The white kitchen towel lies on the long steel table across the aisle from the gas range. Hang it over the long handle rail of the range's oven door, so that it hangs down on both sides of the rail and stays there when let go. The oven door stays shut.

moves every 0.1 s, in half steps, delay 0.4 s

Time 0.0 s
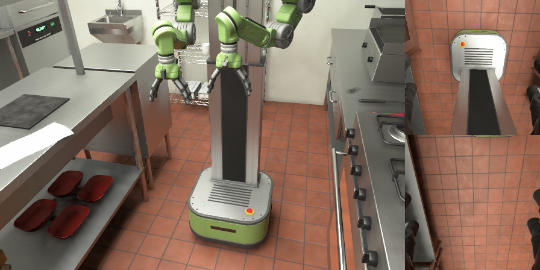C532 R462643554500600500596500472126t518426647i518574647m482574647r482426647e476601626 L519633546500600500404500528126t518574647i518426647m482426647r482574647e572598595

hold
R502504501 L499504502
R502516501e500516500 L501516502e500516500
R499532502e500532500 L502532501e500532500
R499546502e499546502 L502548501e500546500
R500552500e499550502 L500554500e500552500
R500550500e500550500 L500550500e500552500
R499548502e500550500 L500546500e500550500
R501548502e500548500 L499546502e500548500
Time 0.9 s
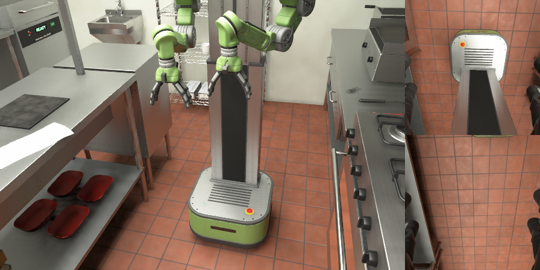C532 R462650554500600500596500472126t518426647i518574647m482574647r482426647e476607627 L519640546500600500404500528126t518574647i518426647m482426647r482574647e572604595

R502544501e500546500 L501544502e500544500
R502540501e500542500 L501540502e500542500
R500532500e500536500 L502532501e499536498
R499518502e499524498 L500518500e499522498
Re500508500 Le500506500
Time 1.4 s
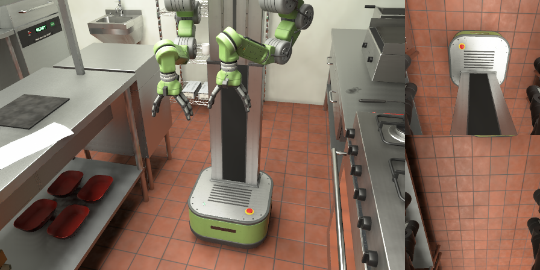C532 R462663554500600500596500472126t518426647i518574647m482574647r482426647e476620627 L519653546500600500404500528126t518574647i518426647m482426647r482574647e572617595

Re500502500 Le500500500
hold
hold
R498488483500494500500t500501500i500499500m500499500r500501500 L507510506
R493476463500486500500t500507500i500494500m500494500r500506500e491494456 L514522510
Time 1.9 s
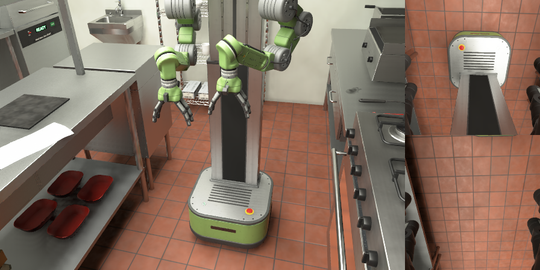C532 R462667554500600500596500472126t518426647i518574647m482574647r482426647e476625626 L519657546500600500404500528126t518574647i518426647m482426647r482574647e572622595

R488462437500478500500t500512500i500488500m500488500r500512500e486488428 L523536514499500498500
R482452419500472500500t500511500i500489500m500489500r500511500e483482409 L528548518e513518512
R472444408500466500500t500509499i500489499m500489499r500511499 L534558521499500496500
R459446413498464499500t500506500i500489500m500489500r500511500 L539564525e535540532
R435454433498464501500t500505500i500489500m500489500r500511500 L542566528499500498500e538544535
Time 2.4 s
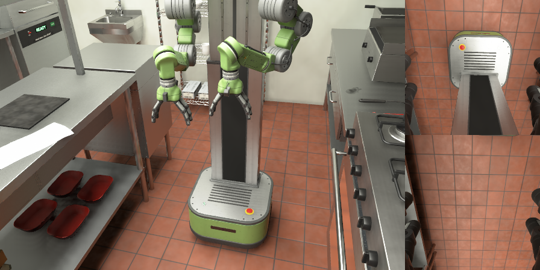C532 R461663547500600500598500481118t518433647i518567647m482567647r482433647e474624618 L522661548501600500404501528126t518574647i518426647m482426647r482574647e574626597

R410464456498464501500t500505500i500488500m500488500r500512500 L542568528499500496500e538538535
R392478484498468501500t500507500i500489500m500489500r500511500 L540566529499500496500
R385492505498472499500t500508500i500489500m500489500r500511500 L540568529499500496500
R384500517499476502500t500508500i500488500m500488500r500512500 L540566527499500496500
R383500521499476502500t500509500i500489500m500489500r500511500 L542568528499500496500
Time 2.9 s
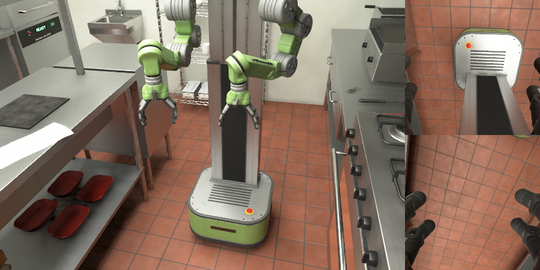C532 R448650527500600501599500512090t518444647i518550647m482550647r482450647e468614596 L532677554504600499404504528126t518574647i518426647m482426647r482574647e584635605

R383500521498476501500t500509500i500495500m500495500r500505500 L542568528497500495500
R383502519498476501500t500509500i500496500m500496500r500504500 L540566527
R383502519499476502500t500510500 L540566527499500498500
R383500519499476502500t500506499i500488498m500488498r500512498 L542568528499500496500
R385500519499478502500t500501500i500499500m500499500r500501500 L542568528499500496500
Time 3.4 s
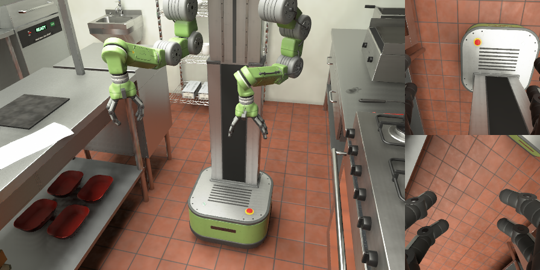C532 R418649529501600500594499535062t518457647i518535647m482535647r482465647e456610591 L542695561508600498404508528126t518574647i518426647m482426647r482574647e593639615

R385500519499478504500t500502500 L542566528499500496500
R383502521499476504500 L542566528
R383502519499476502500t500502500 L542566528497500497500
R387504520498476501500 L542568528497500497500
R394508518497478503500e427490487 L541566525497500495500e510494511
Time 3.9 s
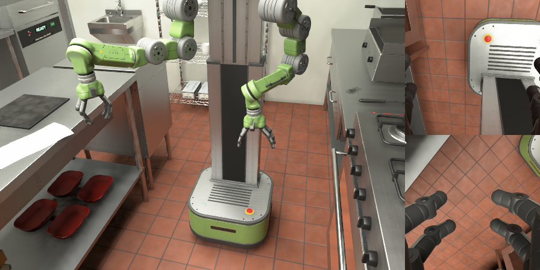C532 R385649534501600501583499555049t518466647i518531647m482531647r482469647e440605586 L554714568511599497405512528126t518574647i518426647m482426647r482574647e600638622

R407518515499480504500 L541566525
R422526513499482504500 L541564525499500498500
R433536511498484501500 L539560525499500498500
R439540511498486501500 L532550521
R448536509499488504500 L525538515499502498500
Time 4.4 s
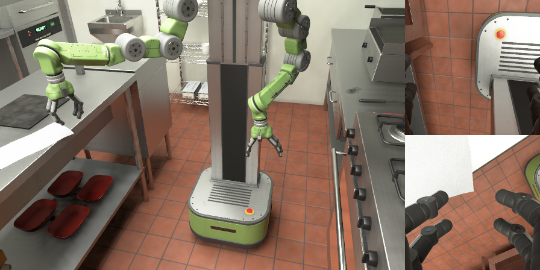C532 R360651537501600501572499570049t518467647i518533647m482533647r482467647e421599581 L563730574515599496405515527126t518574647i518426647m482426647r482574647e603636627

R461530508499490504500 L518526511
R479518503 L509512506
R494508500
R502500501 L504500501
hold
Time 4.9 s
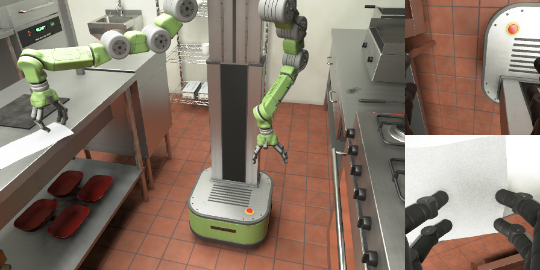C532 R344660540501600501562499578049t518467647i518533647m482533647r482467647e410595580 L571742579517598495406517528126t518574647i518426647m482426647r482574647e602637629

hold
hold
hold
hold
hold
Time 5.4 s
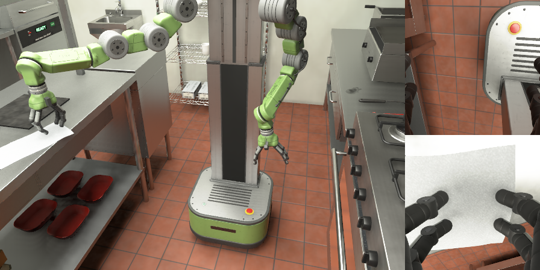C532 R344661539500600500562500578049t518467647i518533647m482533647r482467647e409595580 L571742579517598495406517528126t518574647i518426647m482426647r482574647e602637630

hold
R503498503
R503504503
R504508501
R502510501
R502508501
R501510502
R503510503
R504496501
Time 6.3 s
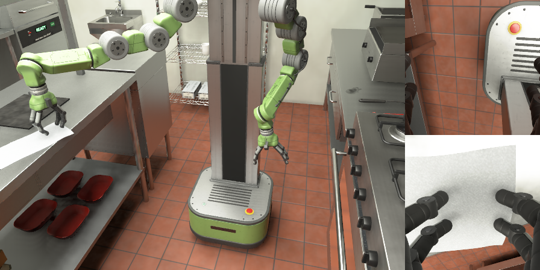C532 R344663539500600500562500578049t518467647i518533647m482533647r482467647e409596580 L571742579517598495406517528126t518574647i518426647m482426647r482574647e602637630

hold
R502498501
hold
hold
hold
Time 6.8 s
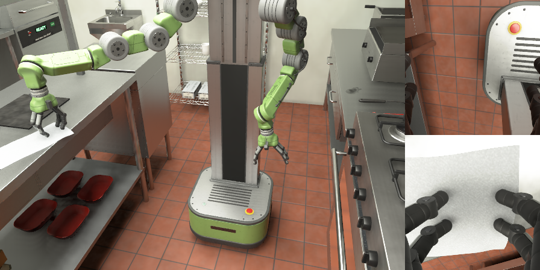C532 R344664539500600500562500578049t518467647i518533647m482533647r482467647e409597580 L571743579517598495406517528126t518574647i518426647m482426647r482574647e602637630

Ri500499500m500499500r500501500
Rt500505500i500495500m500495500r500505500
hold
Rt500505500i500495500m500495500r500505500
Rt500505500i500495500m500495500r500505500
Rt500505500i500495500m500495500r500505500
R501502502t500505500i500495500m500495500r500505500
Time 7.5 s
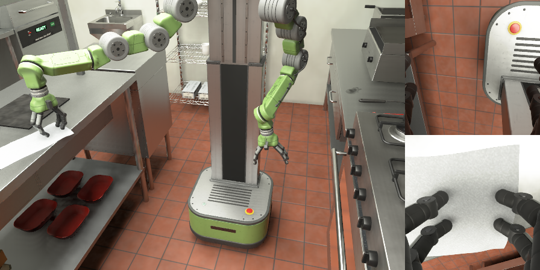C532 R344664539500600500562500578045t518469647i518531647m482531647r482469647e409597580 L571742579517598495406517528126t518574647i518426647m482426647r482574647e602637630

R501504502t500505500i500495500m500495500r500505500
R502506501t500505500i500495500m500495500r500505500
Rt500505500i500495500m500495500r500505500
Rt500505500i500495500m500495500r500505500
R503506503t500505500i500495500m500495500r500505500
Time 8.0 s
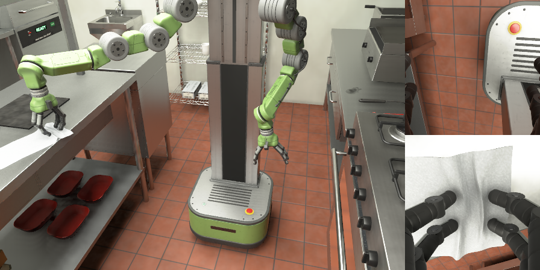C532 R344664539500600500562500578031t518477647i518524647m482524647r482476647e409597580 L571742579517598495406517528126t518574647i518426647m482426647r482574647e602637630

Rt500505500i500495500m500495500r500505500
Rt500505500i500496500m500496500r500505500
Rt500505500i500496500m500496500r500504500
Rt500504500i500496500m500496500r500504500
Rt500504500i500496500m500496500r500504500
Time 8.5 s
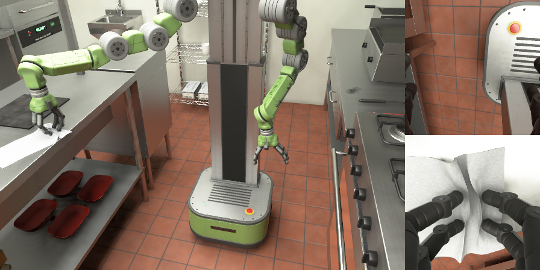C532 R344664539500600500562500578015t518485646i518516646m482516646r482483646e409597580 L571742579517598495406517528126t518574647i518426647m482426647r482574647e602637630

Rt500504500i500496500m500496500r500504500
R504508501t500504500i500496500m500496500r500504500
Rt500505500i500495500m500496500r500504500
R503506503t500505500i500495500m500496500r500504500
Rt500505500i500494500m500495500r500505500
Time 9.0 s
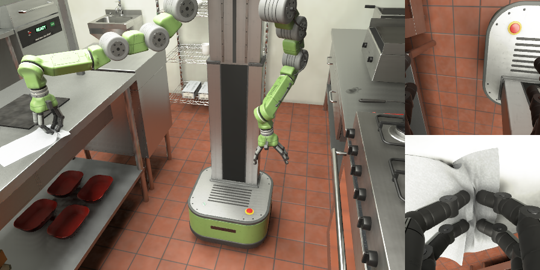C532 R344664539500600500562500578004t518491646i518511646m482511646r482489646e409597580 L571742579517598495406517528126t518574647i518426647m482426647r482574647e602637630

Rt500500499i500499499m500495500r500505500
Rm500494499r500506499
Rm500497499r500508499
Rt500510496i500487495m500488494r500512494
Rt500520490i500473486m500473484r500527484
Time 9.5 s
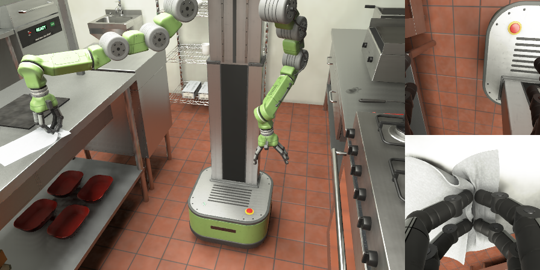C532 R344664539499600500562500578000t518494648i518510648m482508648r482492647e409597580 L571743579517598495406517528126t518574647i518426647m482426647r482574647e602637630

Rt500528483i500462475m500461472r500538472
Rt500529482i500460473m500460471r500539471
hold
hold
R505484495
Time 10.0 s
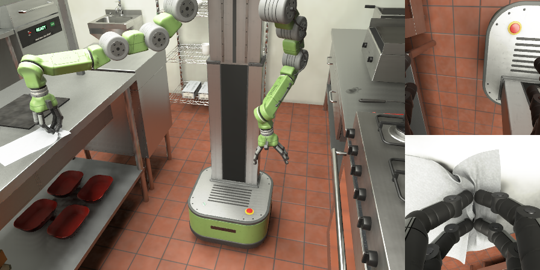C532 R344664539500600500562500578000t518495647i518510647m482508647r482494647e409597580 L571742579517598495406517528126t518574647i518426647m482426647r482574647e602637630

R511466490
R519440484
R530428481499500502500
R546424473495502505500
R564430467492504506500
R582438462490504508500
R592442458489506510500
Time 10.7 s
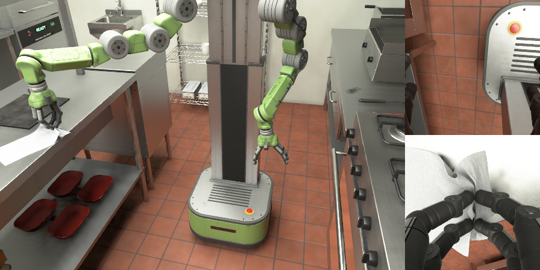C532 R347654536499600500562501578000t518495647i518510647m482508647r482494647e412594579 L571742579517598495406517528126t518574647i518426647m482426647r482574647e602637630

R595446453487506509500
R596448451487504509500
R596454449485502510500
R595460446482500512500
R595464444480496513500
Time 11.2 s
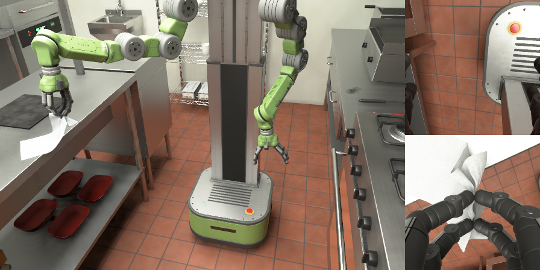C532 R366638526491599490565514575000t518495647i518510647m482508647r482494647e428599580 L571742579517598495406517528126t518574647i518426647m482426647r482574647e602637630

R596468442480494513500
R595474438478492515500
R593478436475492516500
R592480435475490516500e549548494 Le500498500
R592480435475490516500e546548491 Le500496500
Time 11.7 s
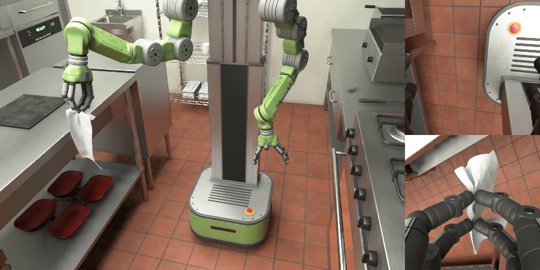C532 R393627510478594472560535572000t518495647i518510647m482508647r482494647e444607580 L571742579517598495406517528126t518574647i518426647m482426647r482574647e602637630

R592480435475490516500
R593482436475488516500
R592482435475488518500
R591482437473490518500
R592480435473490518500
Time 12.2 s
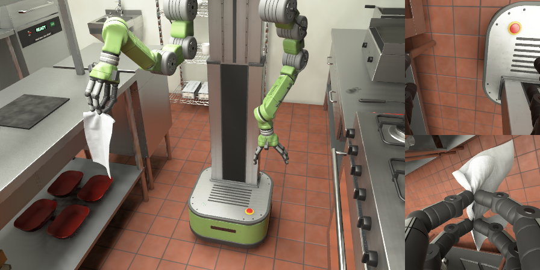C532 R414622494469583453549556567000t518495647i518509647m482508647r482493647e457618579 L571743579517598495406517528126t518574647i518426647m482426647r482574647e602637630

R589480437475488516500
R587480438475488516500
R581484443476490514500
R566486455480492511500
R543490470487494509500
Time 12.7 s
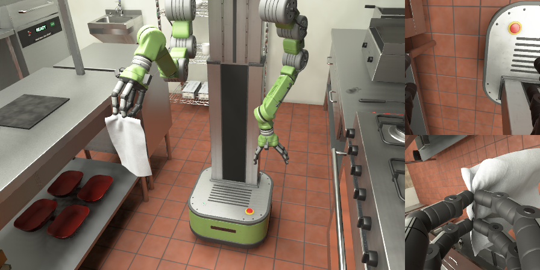C532 R440616474463563432531578554000t518494647i518509647m482508647r482493647e469625577 L571743579517599495406517528126t518574647i518426647m482426647r482574647e602637630

R520494487
hold
R499498502498500499500
hold
hold
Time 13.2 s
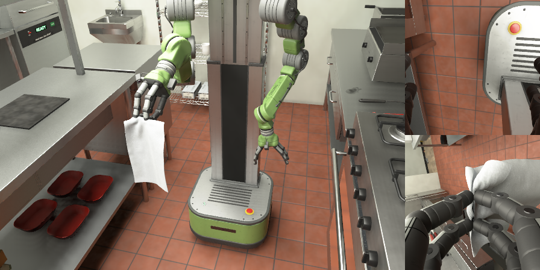C532 R453614465462551423522586546000t518494647i518509647m482508647r482493647e475627576 L571743579517599495406517528126t518574647i518426647m482426647r482574647e602637630

hold
hold
R497500503
R495500505
hold
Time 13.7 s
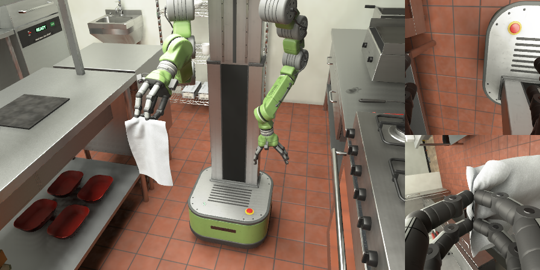C532 R453614465462550423522586545000t518494647i518509647m482508647r482493647e475627576 L571743579517599495406517528126t518574647i518426647m482426647r482574647e602637630

hold
hold
hold
hold
hold
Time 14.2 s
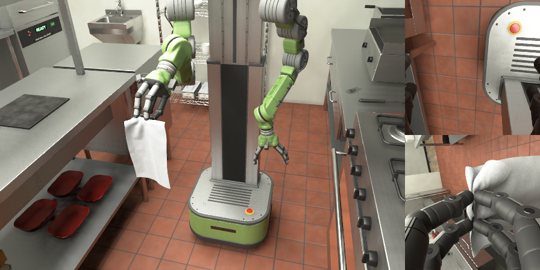C532 R452614465462551423522586545000t518494647i518509647m482508647r482493647e475627576 L571743579517599495406517528126t518574647i518426647m482426647r482574647e602637630

hold
hold
hold
hold
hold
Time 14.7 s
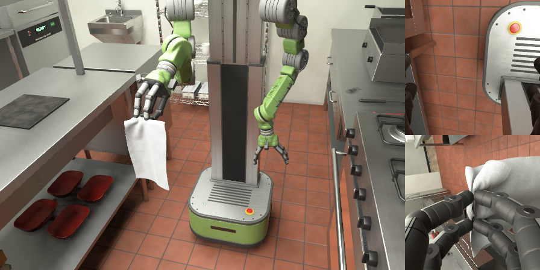C532 R452614465462551423522586545000t518494647i518509647m482508647r482493647e475627576 L571743579517599495406517528126t518574647i518426647m482426647r482574647e602637630

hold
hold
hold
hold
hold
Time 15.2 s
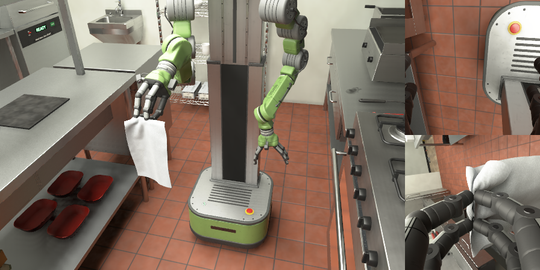C532 R452614465462551423522586545000t518494647i518509647m482508647r482493647e475627576 L571743579517599495406517528126t518574647i518426647m482426647r482574647e602637630

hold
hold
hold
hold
R499500502 L499502502
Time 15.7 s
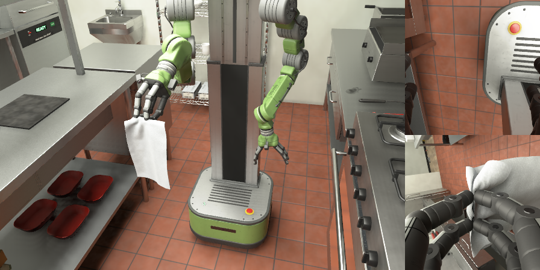C532 R452614465462551423522586545000t518494647i518509647m482508647r482493647e475627576 L571743579517599495406517528126t518574647i518426647m482426647r482574647e602637630

R499510502e499508502 L499510502e501514502
R499524502e499524502 L500524500e501528502
R501538502e500542500 L500538500e501542502
R499548502e500550500 L501550502e500550500
R499560502e501556504 L499560502e499554498
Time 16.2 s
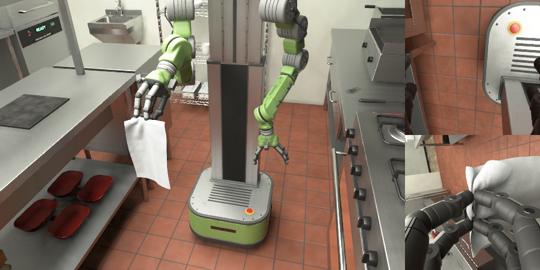C532 R452614465462550423522586545000t518494647i518509647m482508647r482493647e475628576 L571743579516599495406517528126t518574647i518426647m482426647r482574647e602637630

R499558502e501554504 L499558502e497552495
R499550502e499550502 L499550502e499548498
R499542502e500546500 L499544502e500546500
R499542504e500546500 L499544502e499546502
R499544504e500546500 L500544500e499546502
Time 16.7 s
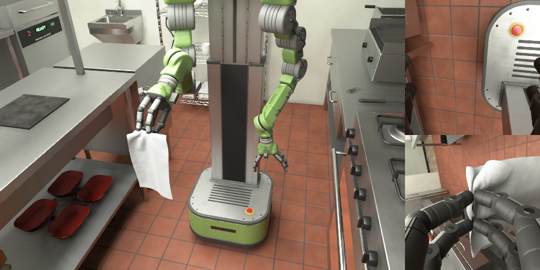C532 R452628465462551423522586546000t518494647i518509647m482508647r482493647e475640577 L571757579517599495406517528126t518574647i518426647m482426647r482574647e601650629

R499544502e500546500 L500544500e500546500
R499540502e501544498 L499540502e502544501
R499528502e501538496 L499530502e505538505
R499514502
L500504500
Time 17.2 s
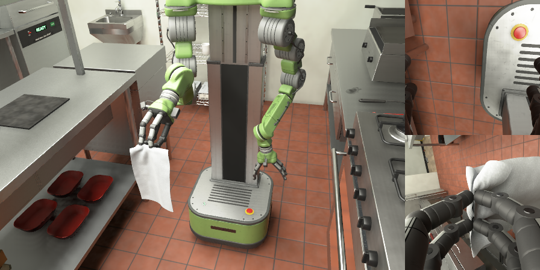C532 R452640465462551423522586545000t518494647i518509647m482508647r482493647e475652577 L571769579517599495406517528126t518574647i518426647m482426647r482574647e601662629

hold
hold
L499500502
R501498502
R514498495496496501500
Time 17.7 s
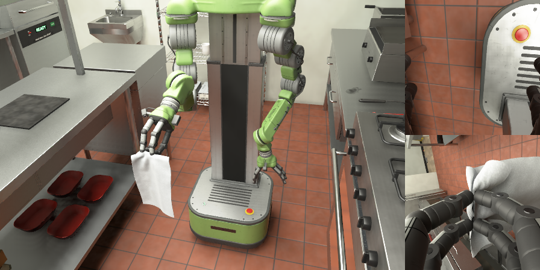C532 R452644465462551423522586545000t518494647i518509647m482508647r482493647e475657576 L571773579517599495406517528126t518574647i518426647m482426647r482574647e602667630

R530500487489492503500
R552502476480488505500
R571500467473484507500
R581500461467480508500m500461472
R583500458465478507500
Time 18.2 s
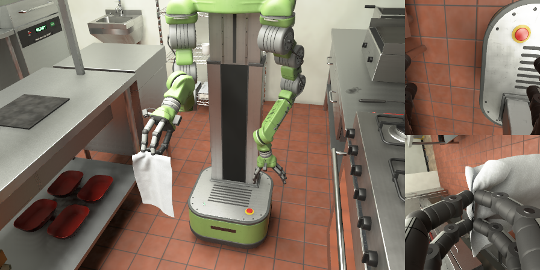C532 R455644464463548420520588543000t518494647i518509647m482508647r482493647e476658577 L571773579517599495406517528126t518574647i518426647m482426647r482574647e602667630

R586502456465478507500
R586500456467478508500
R586502456466476510500
R584500456464476509500
R591500462467476508500
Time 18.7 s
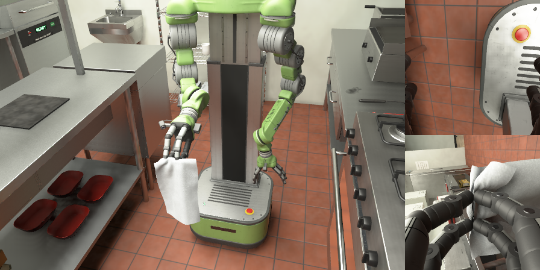C532 R478643452477519405508598518000t518494647i518509647m482507647r482493647e481665580 L571773579517599495406517528126t518574647i518426647m482426647r482574647e602667630

R599500470469474506500
R607500485476470504500
R612496500485466502500
R612494515492466500500
R607494524496468501500
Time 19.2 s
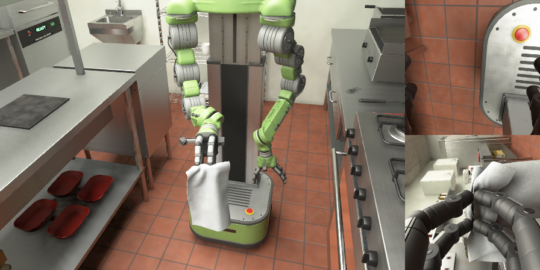C532 R500643442495493400501600493000t518494647i518509647m482507647r482493647e485668577 L571773579517599495406517528126t518574647i518426647m482426647r482574647e602667630

R594494527498470499500
R579494523500474500500
R568496518500478500500
R562498514500482500500
R554498514500484500500
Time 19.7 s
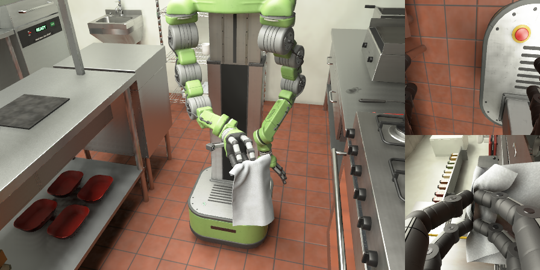C532 R528641445522486404503599486000t518494647i518509647m482507647r482493647e489666577 L571773579516599495406517528126t518574647i518426647m482426647r482574647e602667630

R550496515500484500500
R547496517500484500500
R549496519499482502500
R570498527501476502500e514424493 Le500502500
R591502538501470502500e518448494 Le500504500
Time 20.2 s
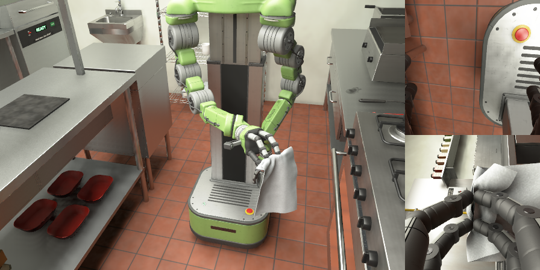C532 R544641449536486408506599487000t518494647i518509647m482507647r482493647e492656578 L571773579516599495406517528126t518574647i518426647m482426647r482574647e602667630

R598504553503466503500e516468500
R593510564505464505500e512484509
R584512574506462508500e506492516 Le498500499
R578518581508462508500e503498519
R573518583508464508500e504498518
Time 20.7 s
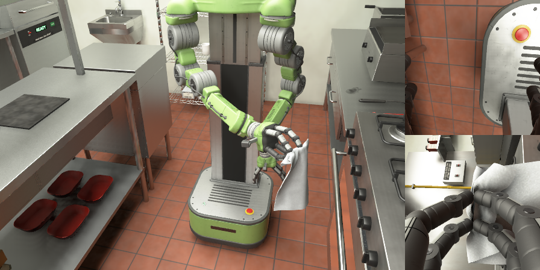C532 R564641457556487418507599489000t518494647i518509647m482507647r482493647e495638578 L571773579516599495406517528126t518574647i518426647m482426647r482574647e602667630

R573518583508464510500e506502516
R573516583506464510500e508506510
R574518579508464508500e513510505
R576514565506468508500e522514493 Le501502502
R579512546506474508500e532518481 Le500498500
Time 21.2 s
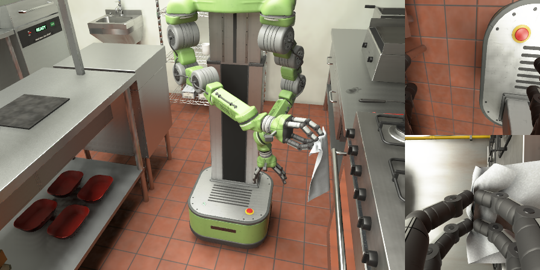C532 R586645478580497440502600497000t518494647i518509647m482507647r482493647e497637582 L571773579517599495406517528126t518574647i518426647m482426647r482574647e602667630

R577508522504482507500e541514471 Le498494499
R574508503503488505500e545508464 Le498496499
R571504490501492504500e549502461 Le498496499
R569504483501496504500e552496460 Le498496499
R560502483501498504500e547486463 Le498496499
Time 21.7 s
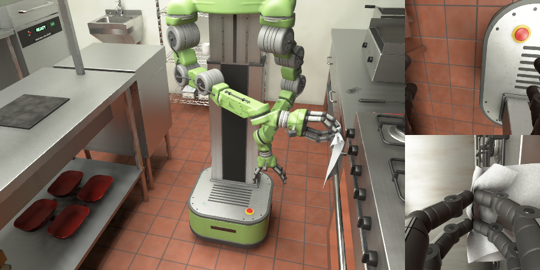C532 R606650493592506461494600502000t518494647i518509647m482507647r482493647e503641580 L571773579516599495406517528126t518574647i518426647m482426647r482574647e602667630

R547502486
R525498490501500502500
R509498498
hold
hold
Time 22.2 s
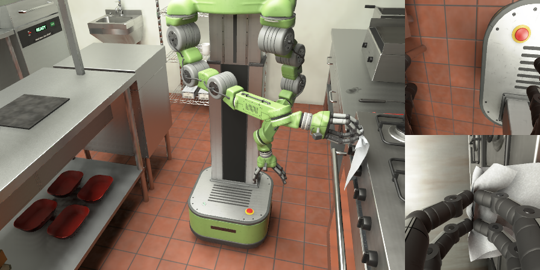C532 R623652490593510465491600503000t518494647i518509647m482507647r482493647e515639571 L571773579517599495406517528126t518574647i518426647m482426647r482574647e602667629

hold
hold
hold
hold
R498498501
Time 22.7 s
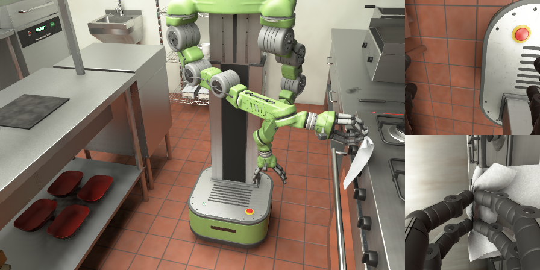C532 R625652490593511465490599504000t518494647i518509647m482507647r482493647e516638570 L571773579517599495406517528126t518574647i518426647m482426647r482574647e602667629

hold
hold
hold
hold
hold
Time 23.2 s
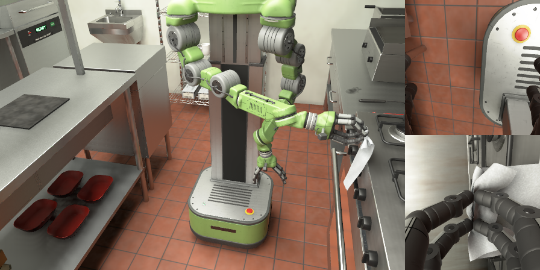C532 R624652489593511465490599504000t518494647i518509647m482507647r482493647e516638570 L571773579516599495406517528126t518574647i518426647m482426647r482574647e602667629

R496514501499500502500
R493530502
R493540502501500504500
R493542502502500507500
R491540504502500507500
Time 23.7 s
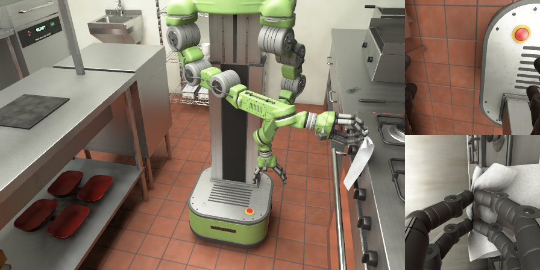C532 R624654489593512465489599504000t518494647i518509647m482507647r482493647e516638570 L571773579516599495406517528126t518574647i518426647m482426647r482574647e602667629

R488544505502500507500
R484546506502500507500e493522502 Le499498502
R478550507504500509500e490524506
R473556509505500512500e488520507
R473558509505500512500
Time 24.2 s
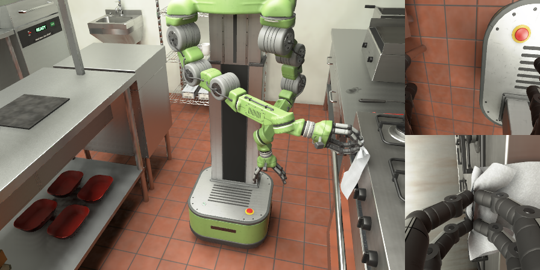C532 R622664490592516466484599506000t518494647i518509647m482507647r482493647e516641570 L571773579516599495406517528126t518574647i518426647m482426647r482574647e602667629

R475560508503500511500
R480562507503500511500
R484562506503500511500
R486562507503500511500
R481562508505500512500
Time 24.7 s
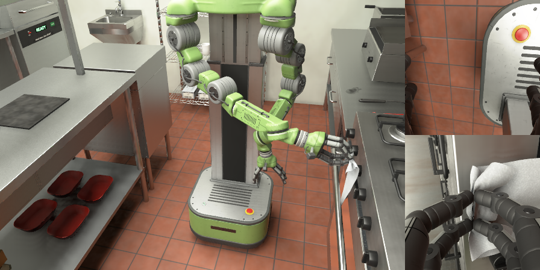C532 R616679491590526466475596509000t518494647i518509647m482507647r482493647e513646572 L571773579516599495406517528126t518574647i518426647m482426647r482574647e602666629

R477558508505502512500e499500498 Le501506504
R464552511505504514500
R452546516505506514500
R450544516505508514500
R457552515505508512500
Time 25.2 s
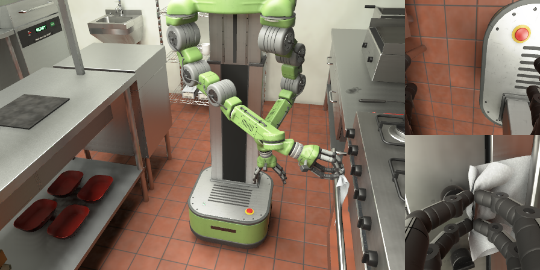C532 R612696493587537467466593513000t518495647i518509647m482507647r482494647e512648571 L571773579516599495406517528126t518574647i518426647m482426647r482574647e602667629

R468558512505506512500
R477566508505506512500
R493566502504508509500
R508564500504510509500
R515554498504508507500
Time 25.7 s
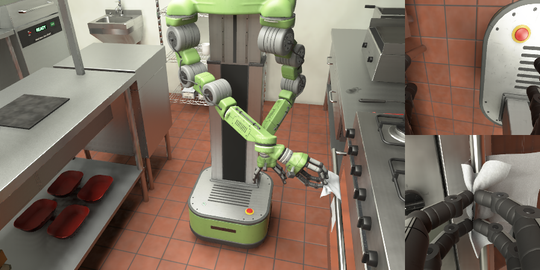C532 R601710496580548464456588519000t518495647i518509647m482507647r482494647e508650575 L571773579516599495406517528126t518574647i518426647m482426647r482574647e602667630

R516540496502506507500
R509522498
R504506501501502502500
hold
R499498502500500500500
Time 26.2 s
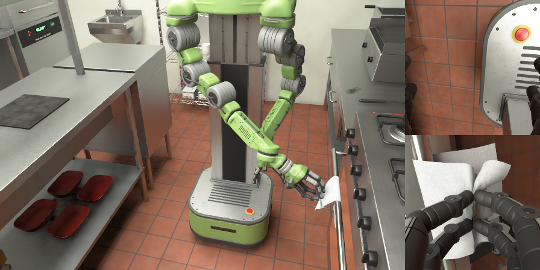C532 R603726495574555461451584525000t518495647i518509647m482507647r482494647e514651571 L571773579516599495406517528126t518574647i518426647m482426647r482574647e602667630

hold
hold
hold
R498498501
hold
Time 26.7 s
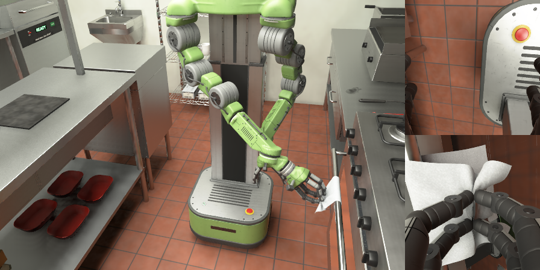C532 R603726495573555461451583526000t518495647i518509647m482507647r482494647e515651571 L571773579517599495406517528126t518574647i518426647m482426647r482574647e602667630

hold
hold
hold
hold
hold
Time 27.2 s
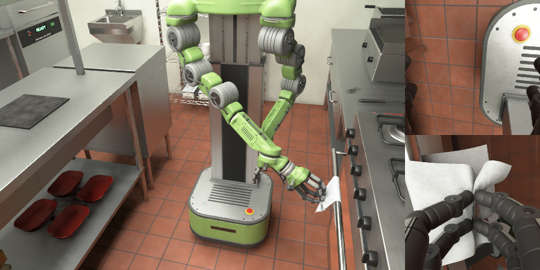C532 R603726495573555461451583526000t518495647i518509647m482507647r482494647e515651571 L571773579516599495406517528126t518574647i518426647m482426647r482574647e602667630

hold
hold
hold
hold
hold
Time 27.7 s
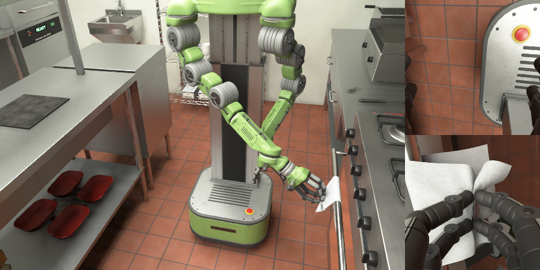C532 R603726495573555461451583526000t518495647i518509647m482507647r482494647e515651571 L571773579516599495406517528126t518574647i518426647m482426647r482574647e602667630

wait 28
Rt500522486i500467479m500468479r500531478
Rt500501496i500491493m500492493r500507493
Rt500480500i500515499m500517499r500483499
Rt500475500i500522500m500524500r500476500
Rt500475501i500526502m500528502r500473501
Rt500489500i500514501m500515501r500485501
Rt500498500i500505500m500505500r500495500
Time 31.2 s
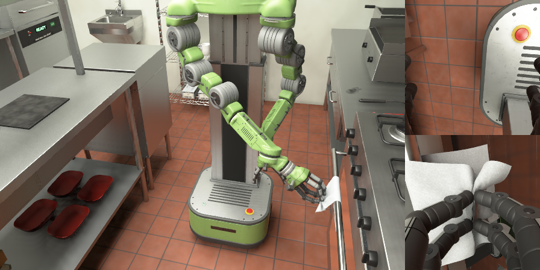C532 R603726495573555461451583526000t518493646i518508646m482507645r482492646e515651571 L571773579516599495406517528126t518574647i518426647m482426647r482574647e602667630

Rm500499500r500501500
Ri500499500
hold
R489494503
R474488506e475512518
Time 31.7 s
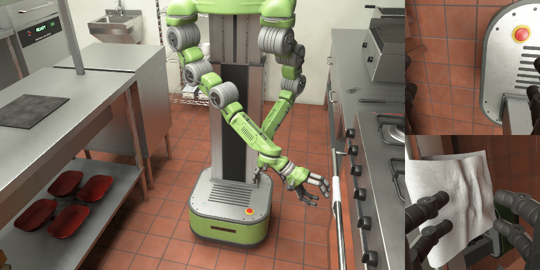C532 R603726495573555461451583526046t518469646i518531646m482532646r482468646e515651571 L571773579516599495406517528126t518574647i518426647m482426647r482574647e602667630

R452482508
R436474508e441528542 Le498500499
R427472510e435536549 Le499504502
R423470511
R425470511
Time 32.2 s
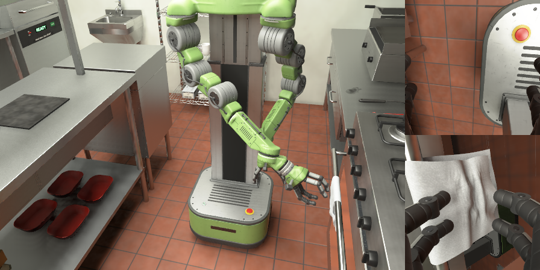C532 R599725496573556461451583526045t518469646i518530646m482531646r482469646e510652574 L571773579516599495406517528126t518574647i518426647m482426647r482574647e602666629

R427472510
R440476507
R455482505
R474488504
R487496501
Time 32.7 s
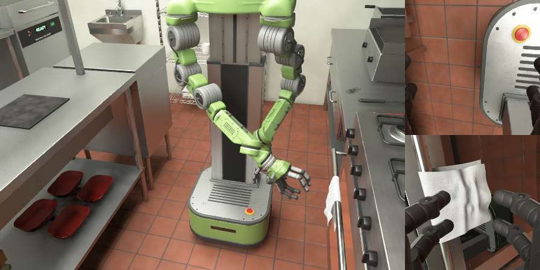C532 R581718498573556460451583526045t518469646i518530646m482531646r482469646e495657586 L571773579516599495406517528126t518574647i518426647m482426647r482574647e602667630

R498498501
hold
hold
hold
hold
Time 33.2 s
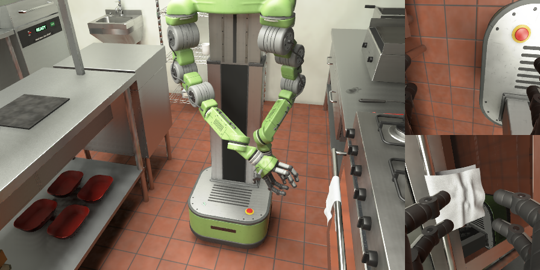C532 R572715499573555461451583526045t518469646i518530646m482531646r482469646e491658589 L571773579516599495406517528126t518574647i518426647m482426647r482574647e602667630

hold
hold
hold
hold
hold
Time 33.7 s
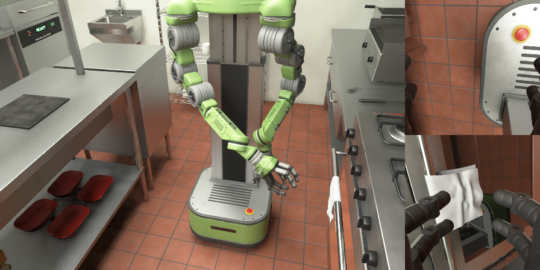C532 R573715499573555461451583526045t518469646i518530646m482531646r482469646e491658589 L571773579516599495406517528126t518574647i518426647m482426647r482574647e602667630

hold
hold
hold
hold
hold
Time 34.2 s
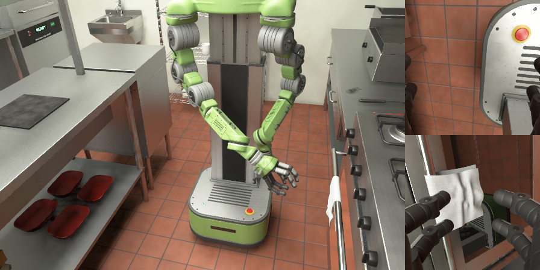C532 R573715499573555461451583526045t518469646i518530646m482531646r482469646e491658589 L571773579516599495406517528126t518574647i518426647m482426647r482574647e602667630

hold
hold
hold
hold
hold
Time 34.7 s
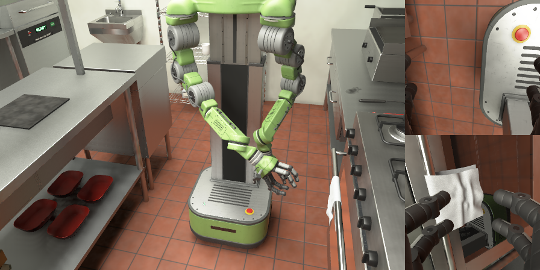C532 R573715499573555461451583526045t518469646i518530646m482531646r482469646e491658589 L571773579516599495406517528126t518574647i518426647m482426647r482574647e602667630

done
